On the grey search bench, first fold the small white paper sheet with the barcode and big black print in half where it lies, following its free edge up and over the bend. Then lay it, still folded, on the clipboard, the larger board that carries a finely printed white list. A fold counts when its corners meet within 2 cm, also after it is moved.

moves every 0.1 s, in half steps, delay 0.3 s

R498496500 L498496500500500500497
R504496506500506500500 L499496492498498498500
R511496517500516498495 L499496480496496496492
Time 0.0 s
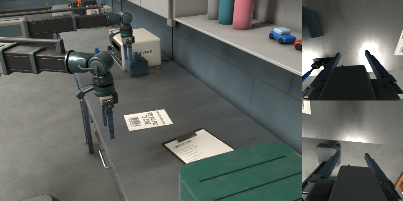C527 R461640472499600500535501406080e437577477 L467640650500600500534500406080e443577642

R520496529498524498500 L500496466494494494500
R525496538500532500492 L501496456493492491490
R529496540500538500500 L501496452493492491500
R531496540500538500497 L501494450493492491495
R531496542500538500500 L500494448493490489500
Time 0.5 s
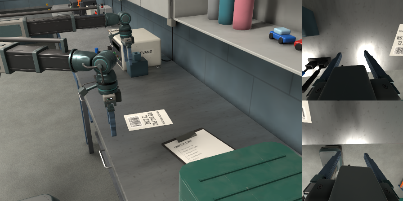C527 R465640476500600500522500402071e439577480 L467640644504600497537496407068e441577639

R529496542502538500497 L499492450491490489495
R529496542502538500500 L502492448491492491500
R531496540500538500496 L503492450491492491496
R531496540500538498500 L501492450491490491500
R531496540500538498497 L499490450491490491495
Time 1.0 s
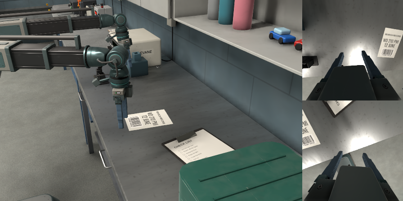C527 R474640489499600500482500402065e450577491 L468639629514598490545484412058e435577629

R529496542500536500500 L501490450491492489500
R529496542502536500497 L501488450491492491495
R529496540502538500500 L501488450491492491500
R531496540500538500496 L501488450491492491495
R531496542500538500500 L501488450491492491500
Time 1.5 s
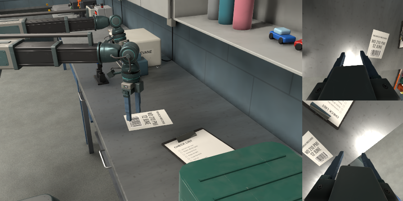C527 R482640499499600500452499412055e457577499 L469638616522596483550474417044e431577622

R531498542500538500497 L501488450489490491496
R529496540500538500500 L499486452489490491500
R529496542500538500497 L501486450491492491495
R529496540500538498500 L501486452490494493500
R531496542502538498496 L501484450488492493496
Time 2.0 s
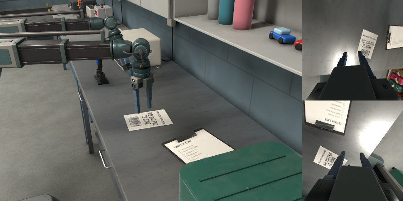C527 R492641511498600500422499438048e468578510 L470635601532592476555462426035e425578612

R531496542502538500500 L501484450489492491500
R531496540500536500497 L501484452489492491495
R531496540500536500500 L501484452488492493500
R529496540500538500497 L501482452488492493495
R529496542500538500500 L501482452491494491500
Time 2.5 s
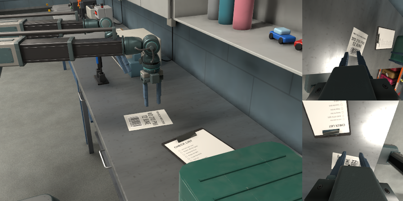C527 R500640521498600501406499466038e475577517 L471632589539587471557452433021e422577605

R529496542500538500496 L499482450490494493496
R531496540500538500500 L499480452488492493500
R531496540500538500497 L501480452488492493497
R529496542500538500500 L501480452488494493500
R529496542500538500497 L501478452488494493500
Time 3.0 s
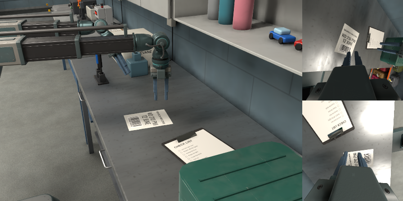C527 R509641533498600501400498501031e484577527 L472629576547581466558442442012e418577597

R531496542500538500500 L501478452488494493500
R531496542500536500500 L501478452488494493492
R528496536500534500500 L501480458488494495500
R520496529500528500500 L498482466490496495500
R511494519500516500500 L500486478494498496500
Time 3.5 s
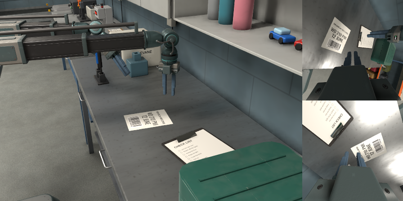C527 R518641544498600501407498537025e494577537 L473624563554574460557433453001e414577589

R503494508500506500497
hold
L498498502500500500500
hold
L496496500
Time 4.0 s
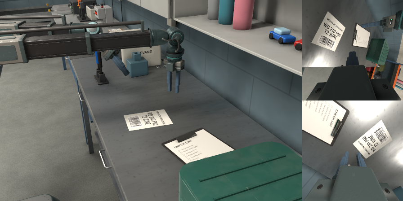C527 R522640549497600501415497552025e499577543 L473622556557570458556429458000e412577584

L496496500
hold
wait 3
R498500500 L498500500
R498510500e500514500 L498510500e502514500
R498522500e500526500 L498522500e502526500
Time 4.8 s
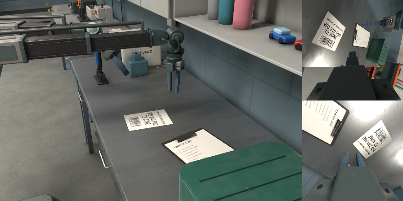C527 R522640549497600501415497552022e499577543 L473622556557570458557429458000e412577584

R498534502e500536500 L498536502e502536500
R498546502e500542500 L498546502e504542498
R498556500e498544500 L498556500e508544497
R498552500e498544500 L498550500e506544496
R496552500e500544500 L496546500e502544500
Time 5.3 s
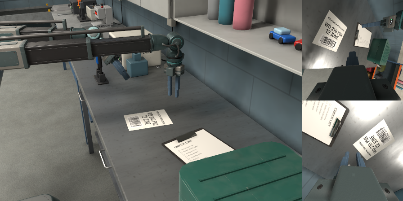C527 R522647549497600501415497552022e499583543 L473628556557571458557429458000e412583584

R496554502e500544500 L496548502e502544500
R498552500e500542500 L498546500e502542500
R498552500e500544500 L498546500e502544500
R498552500e500544500 L498546500e502544500
R498552500e500544500 L498548500e502544500
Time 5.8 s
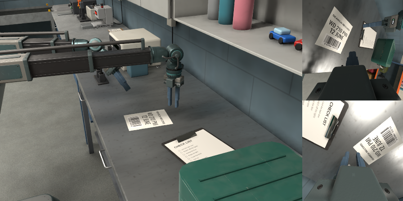C527 R522661549498600501415497552022e499598543 L473643556556572459558430457000e413598583

R498552500e500544500 L498546500e502544500
R498552500e500544500 L498546502e500544500
R498544502e500544500 L498540502e498544502
R498534502e500538500 L498528500e496538504
R498516500e500520500 L496512500e498520502
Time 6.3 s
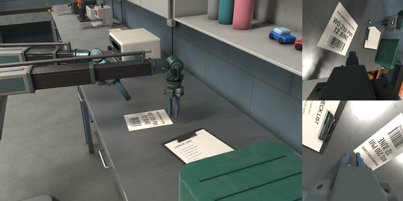C527 R522672549498600501415497552022e499608543 L473654556556572458558430457000e413608583

hold
hold
hold
hold
R499496508
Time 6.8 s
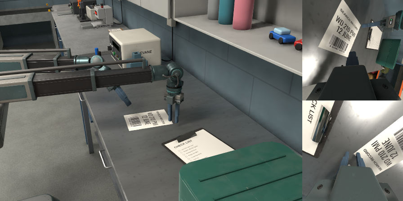C527 R522678549497600501415497552022e499615543 L473660556557570458556429458000e412615584

R499496514500498500500
R497496512
hold
hold
hold
hold
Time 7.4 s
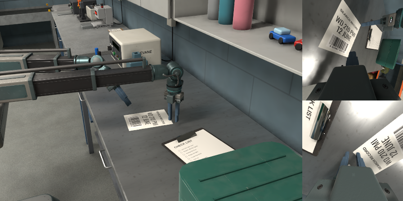C527 R522678551497600501414497551022e499615545 L473660556557570458557429458000e412615584

hold
L498498500
R498498500
R498500500 L498502500
R498502500 L498504502
R498504500 L498504502
R498504500 L498504500
R498504500 L498504500
R498504500 L498504500
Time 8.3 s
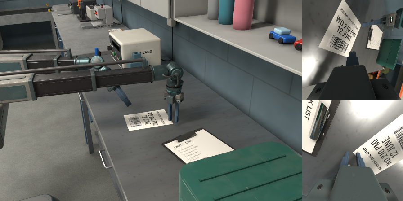C527 R522679551497600501414497551022e499616545 L473661556557570458557429458000e412616584

R498504500 L498504500
R498502500 L498502500
L498500500
R498498502
L498498502
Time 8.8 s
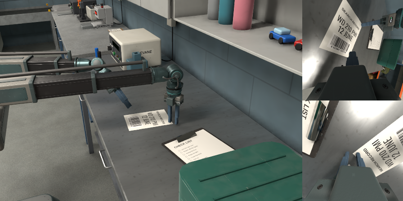C527 R522682551497600501414497551022e499619544 L473663556557570458557429458000e412619584

hold
hold
hold
L498496500
R498496500
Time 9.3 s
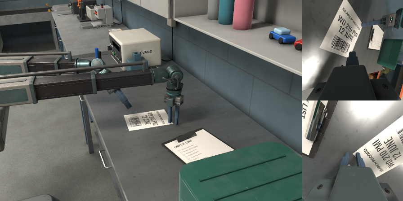C527 R522682551497600501414497551022e499619545 L473664556557570458557429458000e412619584

R498498500 L498498500
hold
L498498500
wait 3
R498498500 L498498500
L498500500
R498498500
R500498500
hold
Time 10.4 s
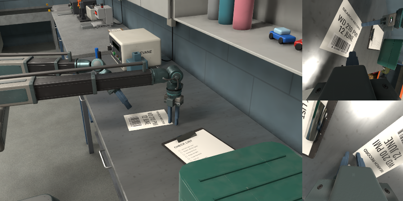C527 R522683551497600501414497551022e499620545 L473664556557570458557429458000e412620584

hold
hold
R500498500502500500500
hold
hold
R498498500500500500493
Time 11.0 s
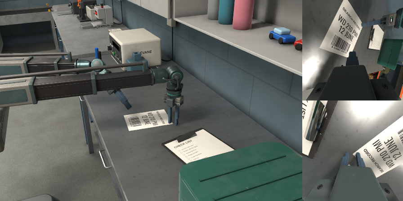C527 R522683551497600501414497551022e500620544 L473664556557570458557429458000e412620584

R498498502500500500487
hold
R496498502500500500478
hold
R496498502
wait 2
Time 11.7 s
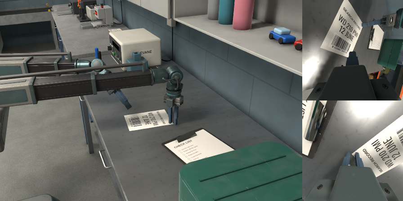C527 R522683552497600502414497551010e500620544 L473664556557570458557429458000e412620584

hold
R498494500 L500494500
R498484500e500486500 L500484500e500486500
R498476500e502480500 L498476500e500480500
R496476500e502482500 L494476500e500482500
hold
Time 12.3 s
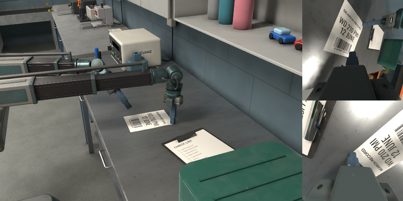C527 R522682552497600502414497551000e499620544 L473664556557570458557429458000e412620584

hold
hold
hold
R500494500500498500523
R502494500500496500500
R502496498500496500500
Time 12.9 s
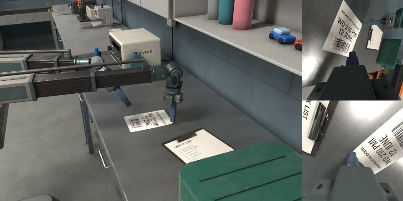C527 R522680551497600502414497551000e499617544 L473661556557570458557429458000e412617584

R502496498500496500500
R502496498500496500500
R502496500500496498500
R500496500
hold
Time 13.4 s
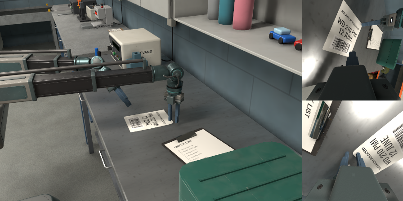C527 R523679551497600502412496548023e500616544 L473661556557570458557429458000e412616584

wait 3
L498498502
R498500500 L498500502
R498502500 L498502500
R498502500 L498504500
R498502500 L498504500
R498504500 L498504500
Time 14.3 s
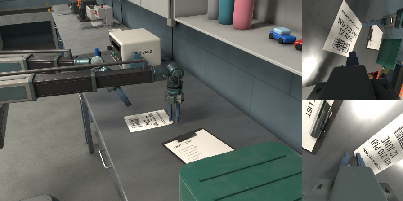C527 R523680551498600502412497547023e500617544 L473661556557570458557429458000e412617584

R498504500 L498504500
R498504500 L498504500
R498502500 L498502500
R498500500 L498502500
R498498502
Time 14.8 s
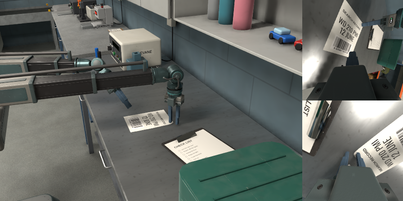C527 R523682551498600502412497547023e500619544 L473663556557570458557429458000e412619584

hold
hold
R498498502498500500492
R496498502498500500486
R496498502500500500500
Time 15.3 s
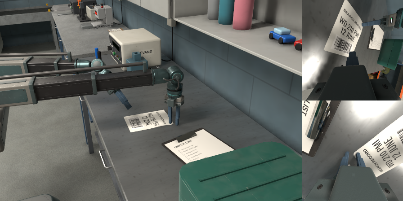C527 R523683551498600502412497547023e500620544 L473664556557570458557429458000e412620584

R496498502500500500477
R496498502
R498498502
hold
hold
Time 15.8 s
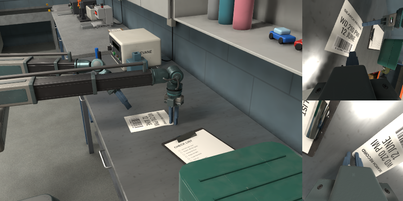C527 R522683551497600501412497547007e500620544 L473664556557570458557429458000e412620584

hold
R498494502 L500494500
R498484502e498486500 L500482500e500486500
R496472500e498474498 L498472502e500474500
R496468500e500474498 L494470502e500474500
R498480500e500484498 L496480500e500484500
hold
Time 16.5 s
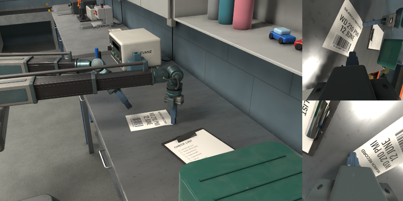C527 R522682551497600501412497547000e500619545 L473663556557570458557429458000e412619584

hold
hold
hold
R498496502500502500522
R498496502500504500500
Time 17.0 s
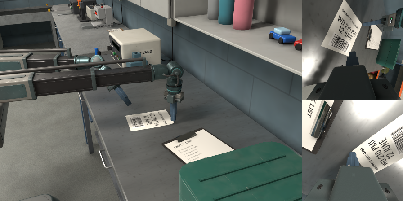C527 R522678551497600501412497547000e500615545 L473660556557570458557429458000e412615584

R498496500500504500500
R498496500500504500500
R498496500502504500500
R500496500502504500500
hold
hold
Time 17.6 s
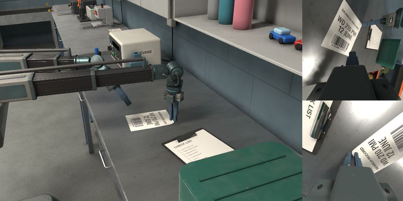C527 R522678551497600501413497550018e500615545 L473660556557570458557429458000e412615584

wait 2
L498498500
R498500502 L498500500
R498502502 L498502500
R498504500 L498504502
R498502500 L498504502
R498504500 L498504500
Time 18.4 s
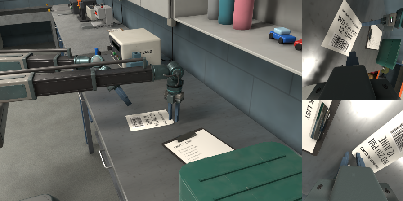C527 R522679551497600502414496551022e500615544 L473660556557570458557429458000e412615584

R498504500 L498506500
R498506500 L498506500
R498504500 L498504500
R498502500 L498504500
R498502500 L498502500
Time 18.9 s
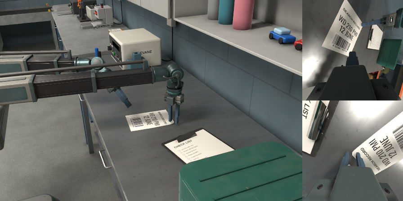C527 R522681551497600502414496551022e500618544 L473662556557570458557429458000e412618584

R498502500 L498502500
L498500502
R498496500 L498496500
hold
hold
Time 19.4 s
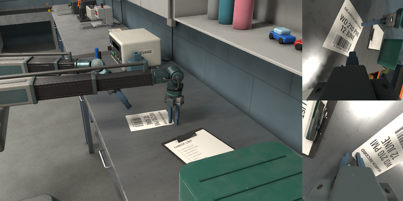C527 R522683551497600502414496551022e500620544 L473664556557570458556429458000e412620584

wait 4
R498498500 L498498500
hold
hold
hold
R498498502500500500496
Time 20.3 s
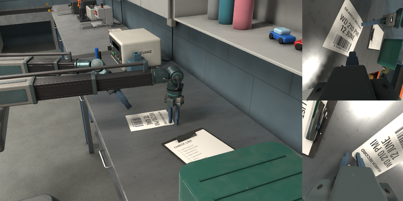C527 R522683551497600502414497551022e500620544 L473664556557570458556429458000e412620584

R496498502500500502492
R494498504
R494498504502500502489
R494498504
R496498502500500500496
hold
R496498502
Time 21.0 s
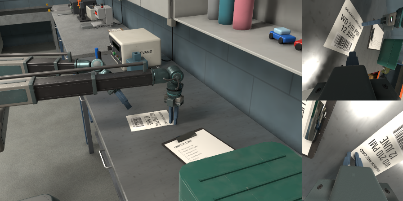C527 R522683552496600502414496551012e500620544 L473664556557570458556429458000e412620584

hold
hold
R496498504500500500497
R494498504
R496498504500500500504
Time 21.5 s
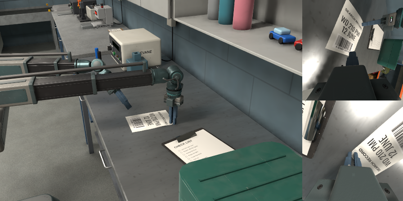C527 R522683552496600502414496551007e500620544 L473664556557570458556429458000e412620584

R496498504500500500495
R494498504
hold
hold
R496498502
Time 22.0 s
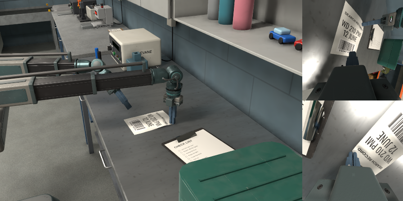C527 R521683552496600502414496551003e499620545 L473664556557570458556429458000e412620584

hold
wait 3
R498498502503500492500 L500498502
R498498502505500482500
R496494502510500473500
R496488502512500465500
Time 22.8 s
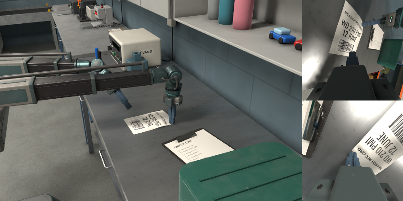C527 R521683552496600502414496551001e499620545 L473664556557570458556429458000e412620584

R496482502513500463500 L498498500
R494474500513500463500 L498496498500498500500
R494466498513500463500 L501496488500492500500
R494462500513500463500 L506496476500484500500
R492458499512498465500 L508496470500480500500
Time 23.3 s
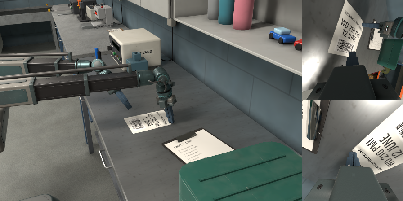C527 R520681553525596511416515552001e478620539 L473664556557570458557429458000e412620584

R490454499514496465500 L508496472500482500500
R488448499514494465500 L503496484500488498500
R486446499514492467500
R486450499514490473500
R490460499509492479500
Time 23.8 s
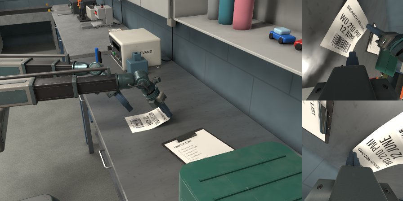C527 R519672552552583522423534554001e462620533 L475664550562571466562429466000e411620575

R494476500505496488500
R496488502502498496500
hold
hold
R498496500
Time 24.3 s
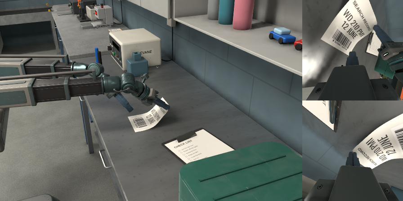C527 R516662552566566534428545553001e450620526 L475664550563570467562429467000e411620574

hold
hold
R496496502
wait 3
R498498500 L498500500
R498512500e500516500 L498514500e502516500
R498528500e500534500 L498530500e502534500
R498542502e502542502 L500544500e504542500
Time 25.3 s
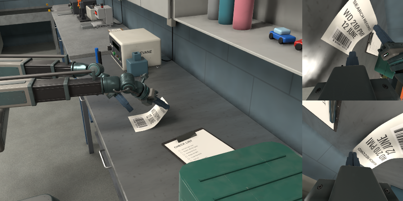C527 R516662552566566535428545553001e450620526 L475664550563570467562429467000e411620574

R498546502e502544502 L498548500e506544500
R498542500500500498500e500544500 L498544502e502544500
R498528500e498536498 L498530502e500536502
R498510500 L498512500
hold
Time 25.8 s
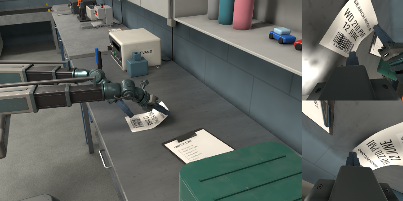C527 R516672552566567534428545553001e450631526 L475674550563571467563429467000e411631574

hold
hold
hold
L487500487502502502500
L476504476502504504500
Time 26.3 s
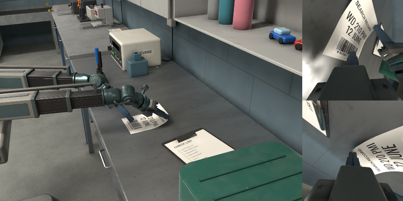C527 R516675552567566535428545553001e450633526 L475678550563570467562429467000e411633574

L479512481505502510500
L490520495507500515500
L498514500505500510500
hold
hold
hold
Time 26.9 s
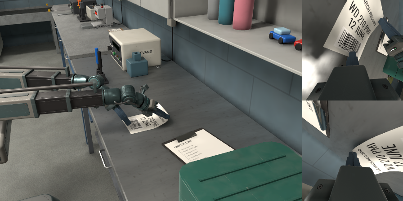C527 R516675552567566535428545553001e450633526 L472681546557576469567435464000e412633570

R498498500
R494488498506496496500
R488476493515492493500
R481464489521486489500
R475458486521480487500
R471456484519476487500
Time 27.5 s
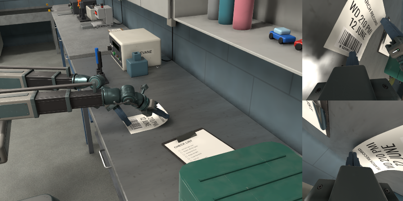C527 R515673552567563538428545553001e448633523 L472681546557576469567435464000e412633570

R467456484517472487500
R465460484513470485500
R463464483509470485500
R463472485505468486500
R463484485499468488500
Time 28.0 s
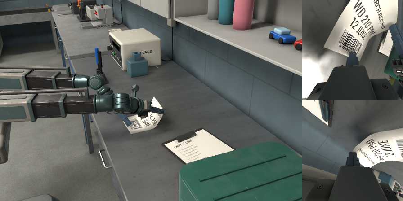C527 R509664548564548560423544547001e444633510 L472681546557576469567435464000e412633570

R465494486495466490500
R467502488491466491500
R469508488489468491500
R471510490489468491500
R477508490490472493500
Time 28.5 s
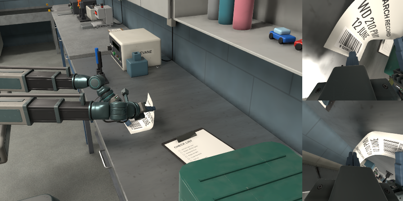C527 R499658544548539578419553524001e444633496 L472681546557576469567435464000e412633570

R482506493494478496500
R488502497496488498500
hold
hold
hold
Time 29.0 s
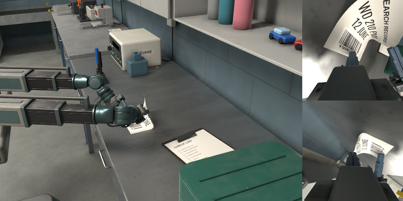C527 R492660540529543586420560497001e449633490 L472681546557576469567435464000e412633570

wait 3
R502498502
hold
R500498500
hold
R496500500498498500500
R488504499494494496500
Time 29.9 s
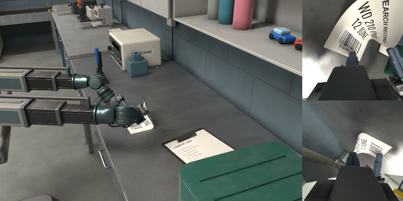C527 R492661541528543586420560496001e450633490 L472681546557576469567435464000e412633570

R480510497491488489500
R470516494485482485500
R466520492481478481500
R463524491479478479500
R465526490479478479500
R467526490477480478500
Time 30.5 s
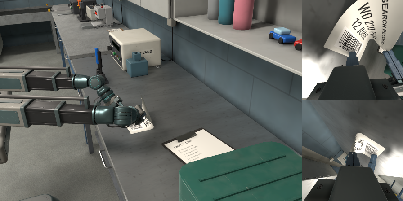C527 R488663540524547585425565485001e448633489 L472681546557576469567435464000e412633570

R469528490475484478500
R472532492473488480500
R478536494471490482500
R484536495469494484500
R488534497471496488500
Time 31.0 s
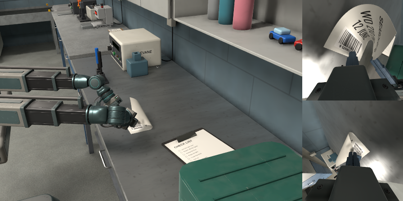C527 R479670537520559578445573459001e442633490 L472681546557576469567435464000e412633570

R492526497476498492500
R496516500484500497500
R498508500
R500500500496500500500
hold
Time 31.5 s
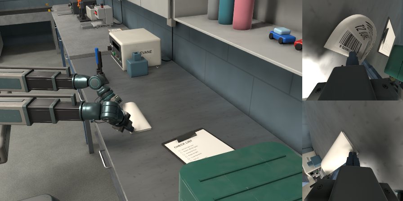C527 R475680535525574563457567439001e435633498 L472681546557576469567435464000e412633570

hold
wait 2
L490488505496500494500
L479476515493500487500
L467472536491500485500
L462474560493500485500
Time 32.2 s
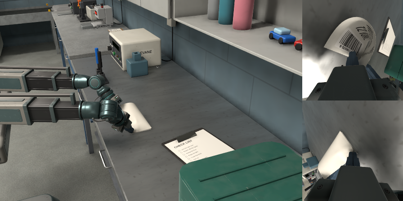C527 R475681535526576560458565436000e434633499 L472681546557576469566435464000e410633570

L459480575495500490500
L462484584495500492500
L482478585493500489500
L506468585491500483500
L537460575489500479500
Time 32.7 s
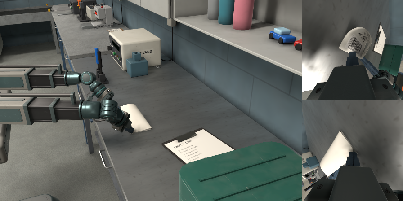C527 R475681535525576560458565436000e434633499 L462675560566566464558425468000e396633586

L562454560490500477500
L578446537488500475500
L581440516486500473500
L577440487486500473500
L565448462488498477500
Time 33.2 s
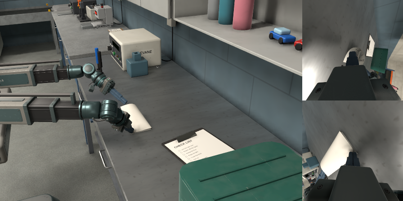C527 R475681535525576560458565436000e434633499 L471665580575551459545414475000e401633603

L538464436491498485500
L511478423497500492500
L495488431
L489494449500500498500
L492496475
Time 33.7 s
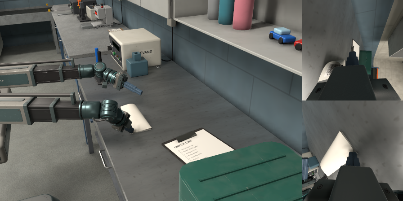C527 R475681535525576560458565436000e434633499 L487654573583533455529405485000e410633599

L495496492
hold
hold
hold
hold
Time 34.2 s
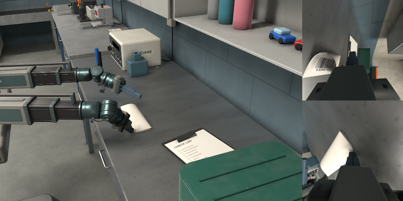C527 R475681535525576560458565436000e434633499 L486652562584531455527405485000e409633590

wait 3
L479522489505500510500
L463550477510500523500
L467564484514500529500
L484568499518500531500
L493570510518500533500
L499568514518500533500
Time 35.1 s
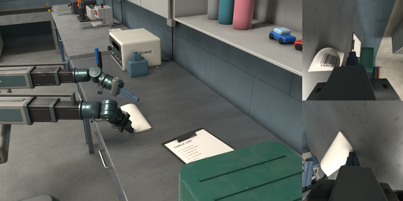C527 R475681535525576560458565436000e434633499 L481659559580542456537409480000e407633586

L501558512516500531500
L503546508514500527500
L502526504509500515500
L500508502
hold
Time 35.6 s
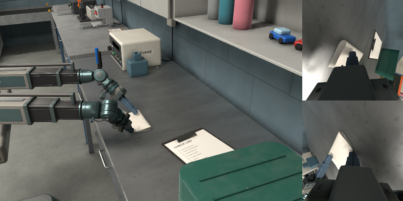C527 R475681535525576560458565436000e434633499 L480675561565567465559426468000e415633585

hold
L500476502493500487500
L504456506488500477500
L515456517488500477500
L530470526493500485500
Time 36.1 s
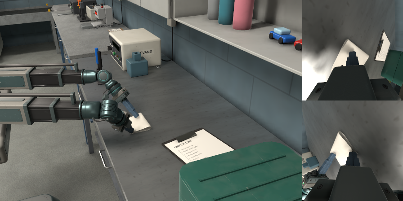C527 R475681535525576560458565436000e434633499 L481677562563570466562429467000e417633584

L528506524502500504500
L519536513511500519500
L512544507514500525500
L506538502512500523500
L500522500507500515500
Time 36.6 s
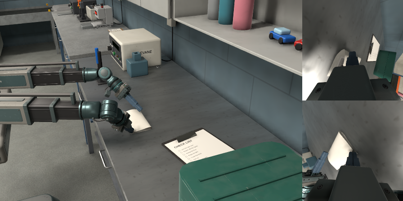C527 R475681535525576560458565436000e434633499 L486675567565567465559426468000e421633589

L498504500502500502500
L498480502495500490500
L498460498488500477500
L501450486486500473500
L504452470486500475500
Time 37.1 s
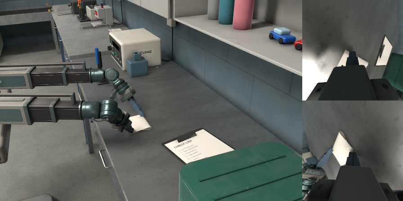C527 R475681535525576560458565436000e434633499 L487680567558575468565434464000e427633587

L513472451
L520498441500500500500
L519524459507500513500
L509540485513500521500
L504542498512500523500
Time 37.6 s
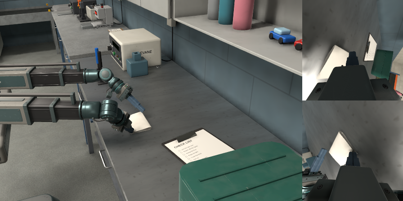C527 R475681535525576560458565436000e434633499 L489671559570560462553420471000e420633586

L502534500511500521500
L502518502507500513500
L500502502502500502500
L498480502495500490500
L498460500488500477500
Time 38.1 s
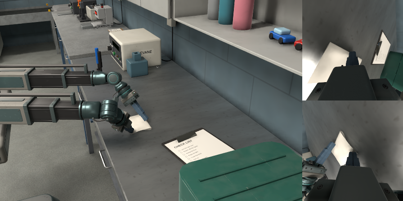C527 R475681535525576560458565436000e434633499 L492681555557576469566435464000e432633577

L499450488486500473500
L504452470486500475500
L515472451
L522498443500500500500
L517524459507500513500
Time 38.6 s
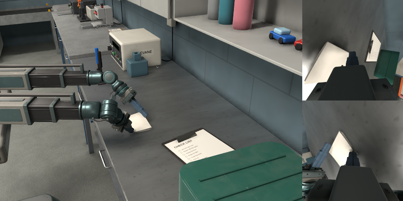C527 R475681535525576560458565436000e434633499 L492673554568563463556423470000e426633579

L507540484513500521500
L504540498512500523500
L504534500511500521500
L502520502507500513500
hold
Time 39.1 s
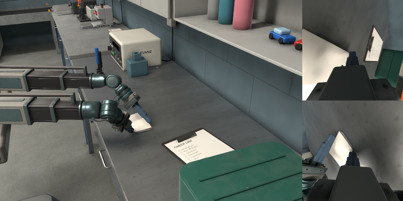C527 R475681535525576560458565436000e434633499 L496677544563570466561428466000e431633570

hold
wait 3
L500486500496500494500
L500474502491500485500
L495462510489500479500
L489456515488500477500
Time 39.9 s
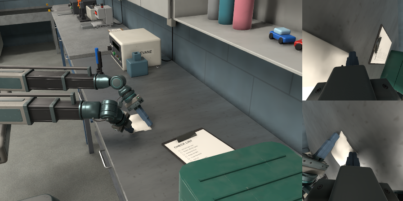C527 R475681535525576560458565436000e434633499 L497681544557576469567435463000e436633568

L476462526489500481500
L465470538493500485500
L465482538497500492500
L474492528
L487496515
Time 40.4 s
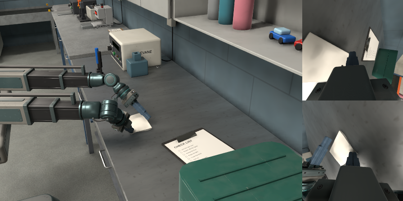C527 R475681535525576560458565436000e434633499 L494672547569562463555422470000e427633574

hold
L498498500500500500500
hold
hold
hold
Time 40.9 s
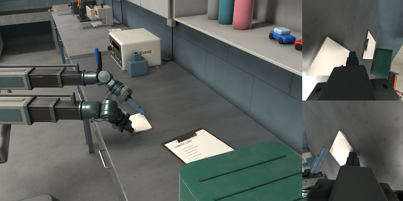C527 R475681535525576560458565436000e434633499 L489670554571559462552419472000e420633580

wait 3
L489490515498500496500
L480484535497500492500
L466476556493500489500
L459472569493500487500
L452470579493500487500
R500496500502500500500 L448470579493500487500
R500486504508500497500 L444470578493500487500
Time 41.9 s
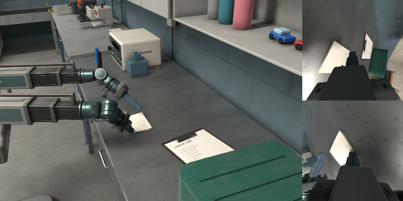C527 R475681535525576560458565436000e434633499 L484667563574553460547415474000e414633586

R500472506517500493500 L445472576493500487500
R499454510525500490500 L451476565495500490500
R501442512531500486500 L463482548497500492500
R505434510533500486500 L478488527
R508430507535500486500 L491494509
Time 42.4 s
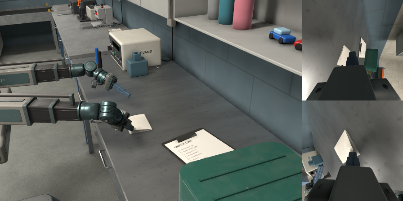C527 R475677536528570566460571442001e433633497 L470660584580542456537409480000e397633605

R512428507535502484500
R514424507533502484500
R515424509533502484500
R523422510533502484500
R538424505533506486500
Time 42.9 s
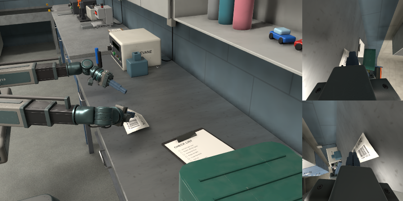C527 R478660539536542583471590467001e431633490 L466658589581540456535408481000e392633611

R553428494529512486500
R564442468523516488500
R574456445517518491500
R577470431511518493500
R575478429508518495500
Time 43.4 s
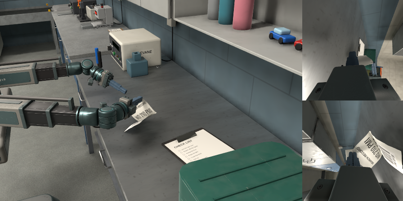C527 R488641539545512588482598496001e435633487 L466658589581540456535408481000e392633611

R577484427506518496500
R579488429504520498500
R579492431502518498500
R579496435500518498500
R579498435500518500500
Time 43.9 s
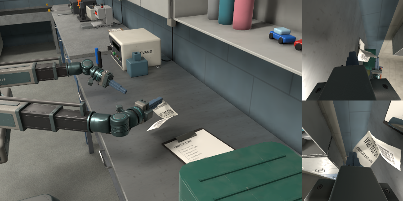C527 R513635518561503579487599507001e450633474 L466658588581540456535408481000e392633611

R577498435500516500500
R574498439500514500500
R574500441498514500500
R572502443498514502500
R568502443498514502500
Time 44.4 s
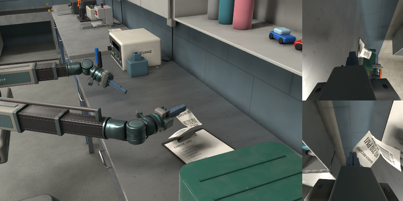C527 R532635502571503570488599509001e462633466 L466658588581540456535408481000e392633611

R557502452498512502500
R543500465498508502500
R521498481
R504496496500502500500
hold
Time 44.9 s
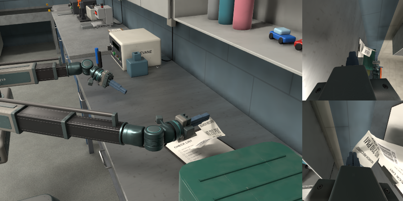C527 R551637487579505561487599508001e477633456 L466658588581540456535408481000e392633611

hold
hold
hold
R496496502
R494496502
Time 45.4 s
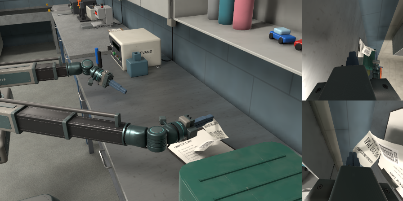C527 R553637486580505560487599508001e479633455 L466658588581540456535408481000e392633611

hold
hold
R498494500
hold
hold
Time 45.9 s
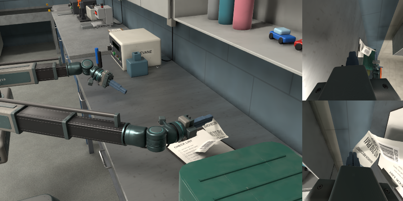C527 R552637486580506560487599508001e479633455 L466658588581540456535408481000e392633611

hold
R493512491496500506500
R485530481491500511500
R480544475487500517500
R476558470482500523500
R472566470480500527500
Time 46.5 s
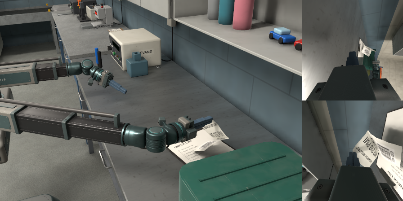C527 R552639485579509560484599506001e479633455 L466658588581540456535408481000e392633611

R470568476480500527500
R469566480478500527500
R471568482478500529500
R475566482478500529500
R477562486478500529500
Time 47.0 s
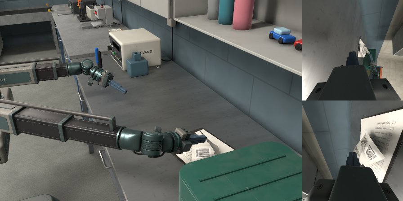C527 R545656477574536556463592490001e475633450 L466658588581540456535408481000e392633611

R485556491480500527500
R492548497482500525500
R496536500487500519500
R498522502489500511500
R498508500494500506500
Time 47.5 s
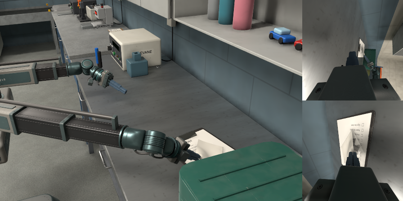C527 R540675473560566546439574472001e479633452 L466658588581540456535408481000e392633611

hold
hold
R498496502
hold
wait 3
R500492502502500498515
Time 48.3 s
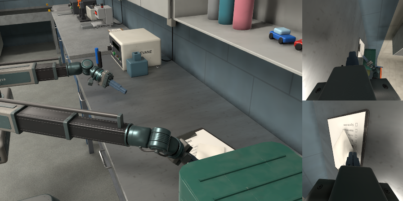C527 R540678473556572542435569468001e481633454 L466658588581540456535408481000e392633611

R502488504504500496500
hold
R496492500
R487492491500500498500
R477490484502500496500
R475482484507500492500
R477472486509500487500
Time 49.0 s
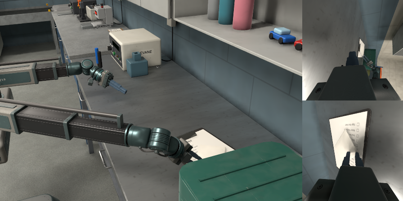C527 R540677474557570543436571470016e481633454 L466658588581540456535408481000e392633611

R483460491511500483500
R490456493513500481500
R496468498509500487500
hold
hold
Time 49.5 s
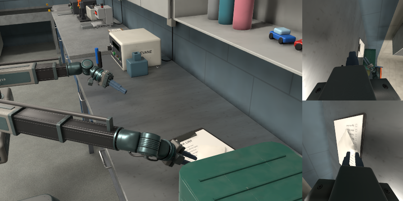C527 R535672470563562548443578474016e472633448 L466658588581540456535408481000e392633611

hold
R489496491494496496500
R477498482488490493500
R468498476483486489500
R464498471479482487500
R462500469477482484500
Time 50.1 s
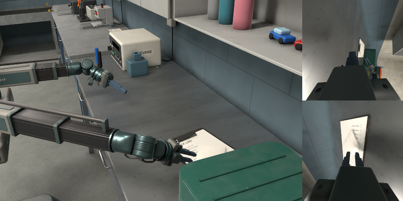C527 R534669469566556550449582476016e469633446 L466658588581540456535408481000e392633611

R460500467477482484500
R460500467479480487500
R462500467477480486500
R462500467477482484500
R462498469479482485500
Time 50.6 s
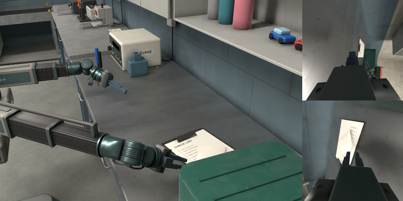C527 R525669461566557549464581453016e461633440 L466658588581540456535408481000e392633611

R460500467479480487500
R462500467477480486500
R462500467477482484500
R462500469479482487500
R468498474483484489500
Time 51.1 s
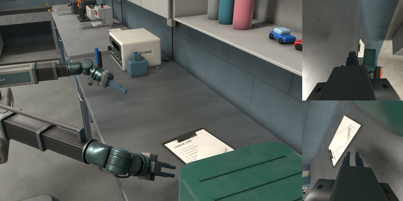C527 R515670452564559549486572432016e453633432 L466658588581540456535408481000e392633611

R475498480487486491500
R485498491492492493500
R492498497496498498500
hold
hold
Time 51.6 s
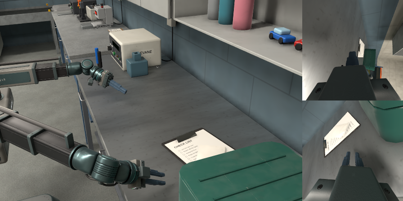C527 R507671444564560549506560420016e446633426 L466658588581540456535408481000e392633611

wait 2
R500484502504500494512 L498498502500500500540
R502474504509500489523 L498498502500500500540
R502468504509500487500 L498496502500500500540
R502468504509500487534 L496496500500500500540
R502468504509500489500 L496496500500500500540
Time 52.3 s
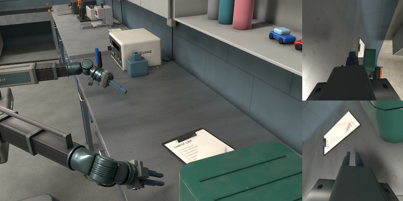C527 R506670443564559549508559420016e445633426 L466658588581540456535408481000e392633611

R502470504509500489500 L498498502500500500540
R500478502507500492500 L498498502500500500530
hold
hold
R498496502
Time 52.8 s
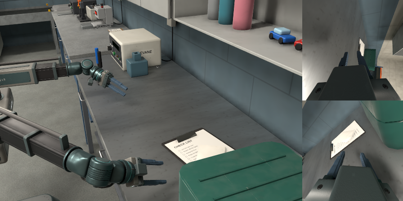C527 R508662444571546554515564425050e442633424 L466658589580540456535408481042e392633611

hold
hold
hold
hold
hold
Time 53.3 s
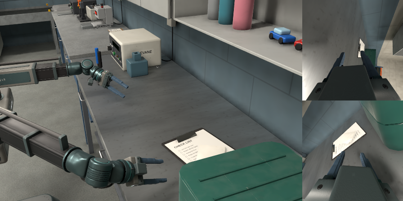C527 R508662444571545554515565426050e442633424 L466658588580540456535408481050e392633611

hold
hold
hold
hold
hold
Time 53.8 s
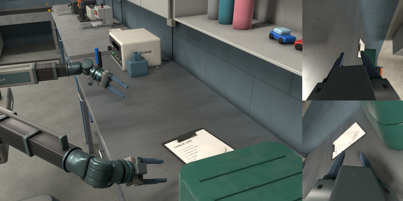C527 R508662444571545554515565426050e442633424 L466658588580540456535408481050e392633611

done
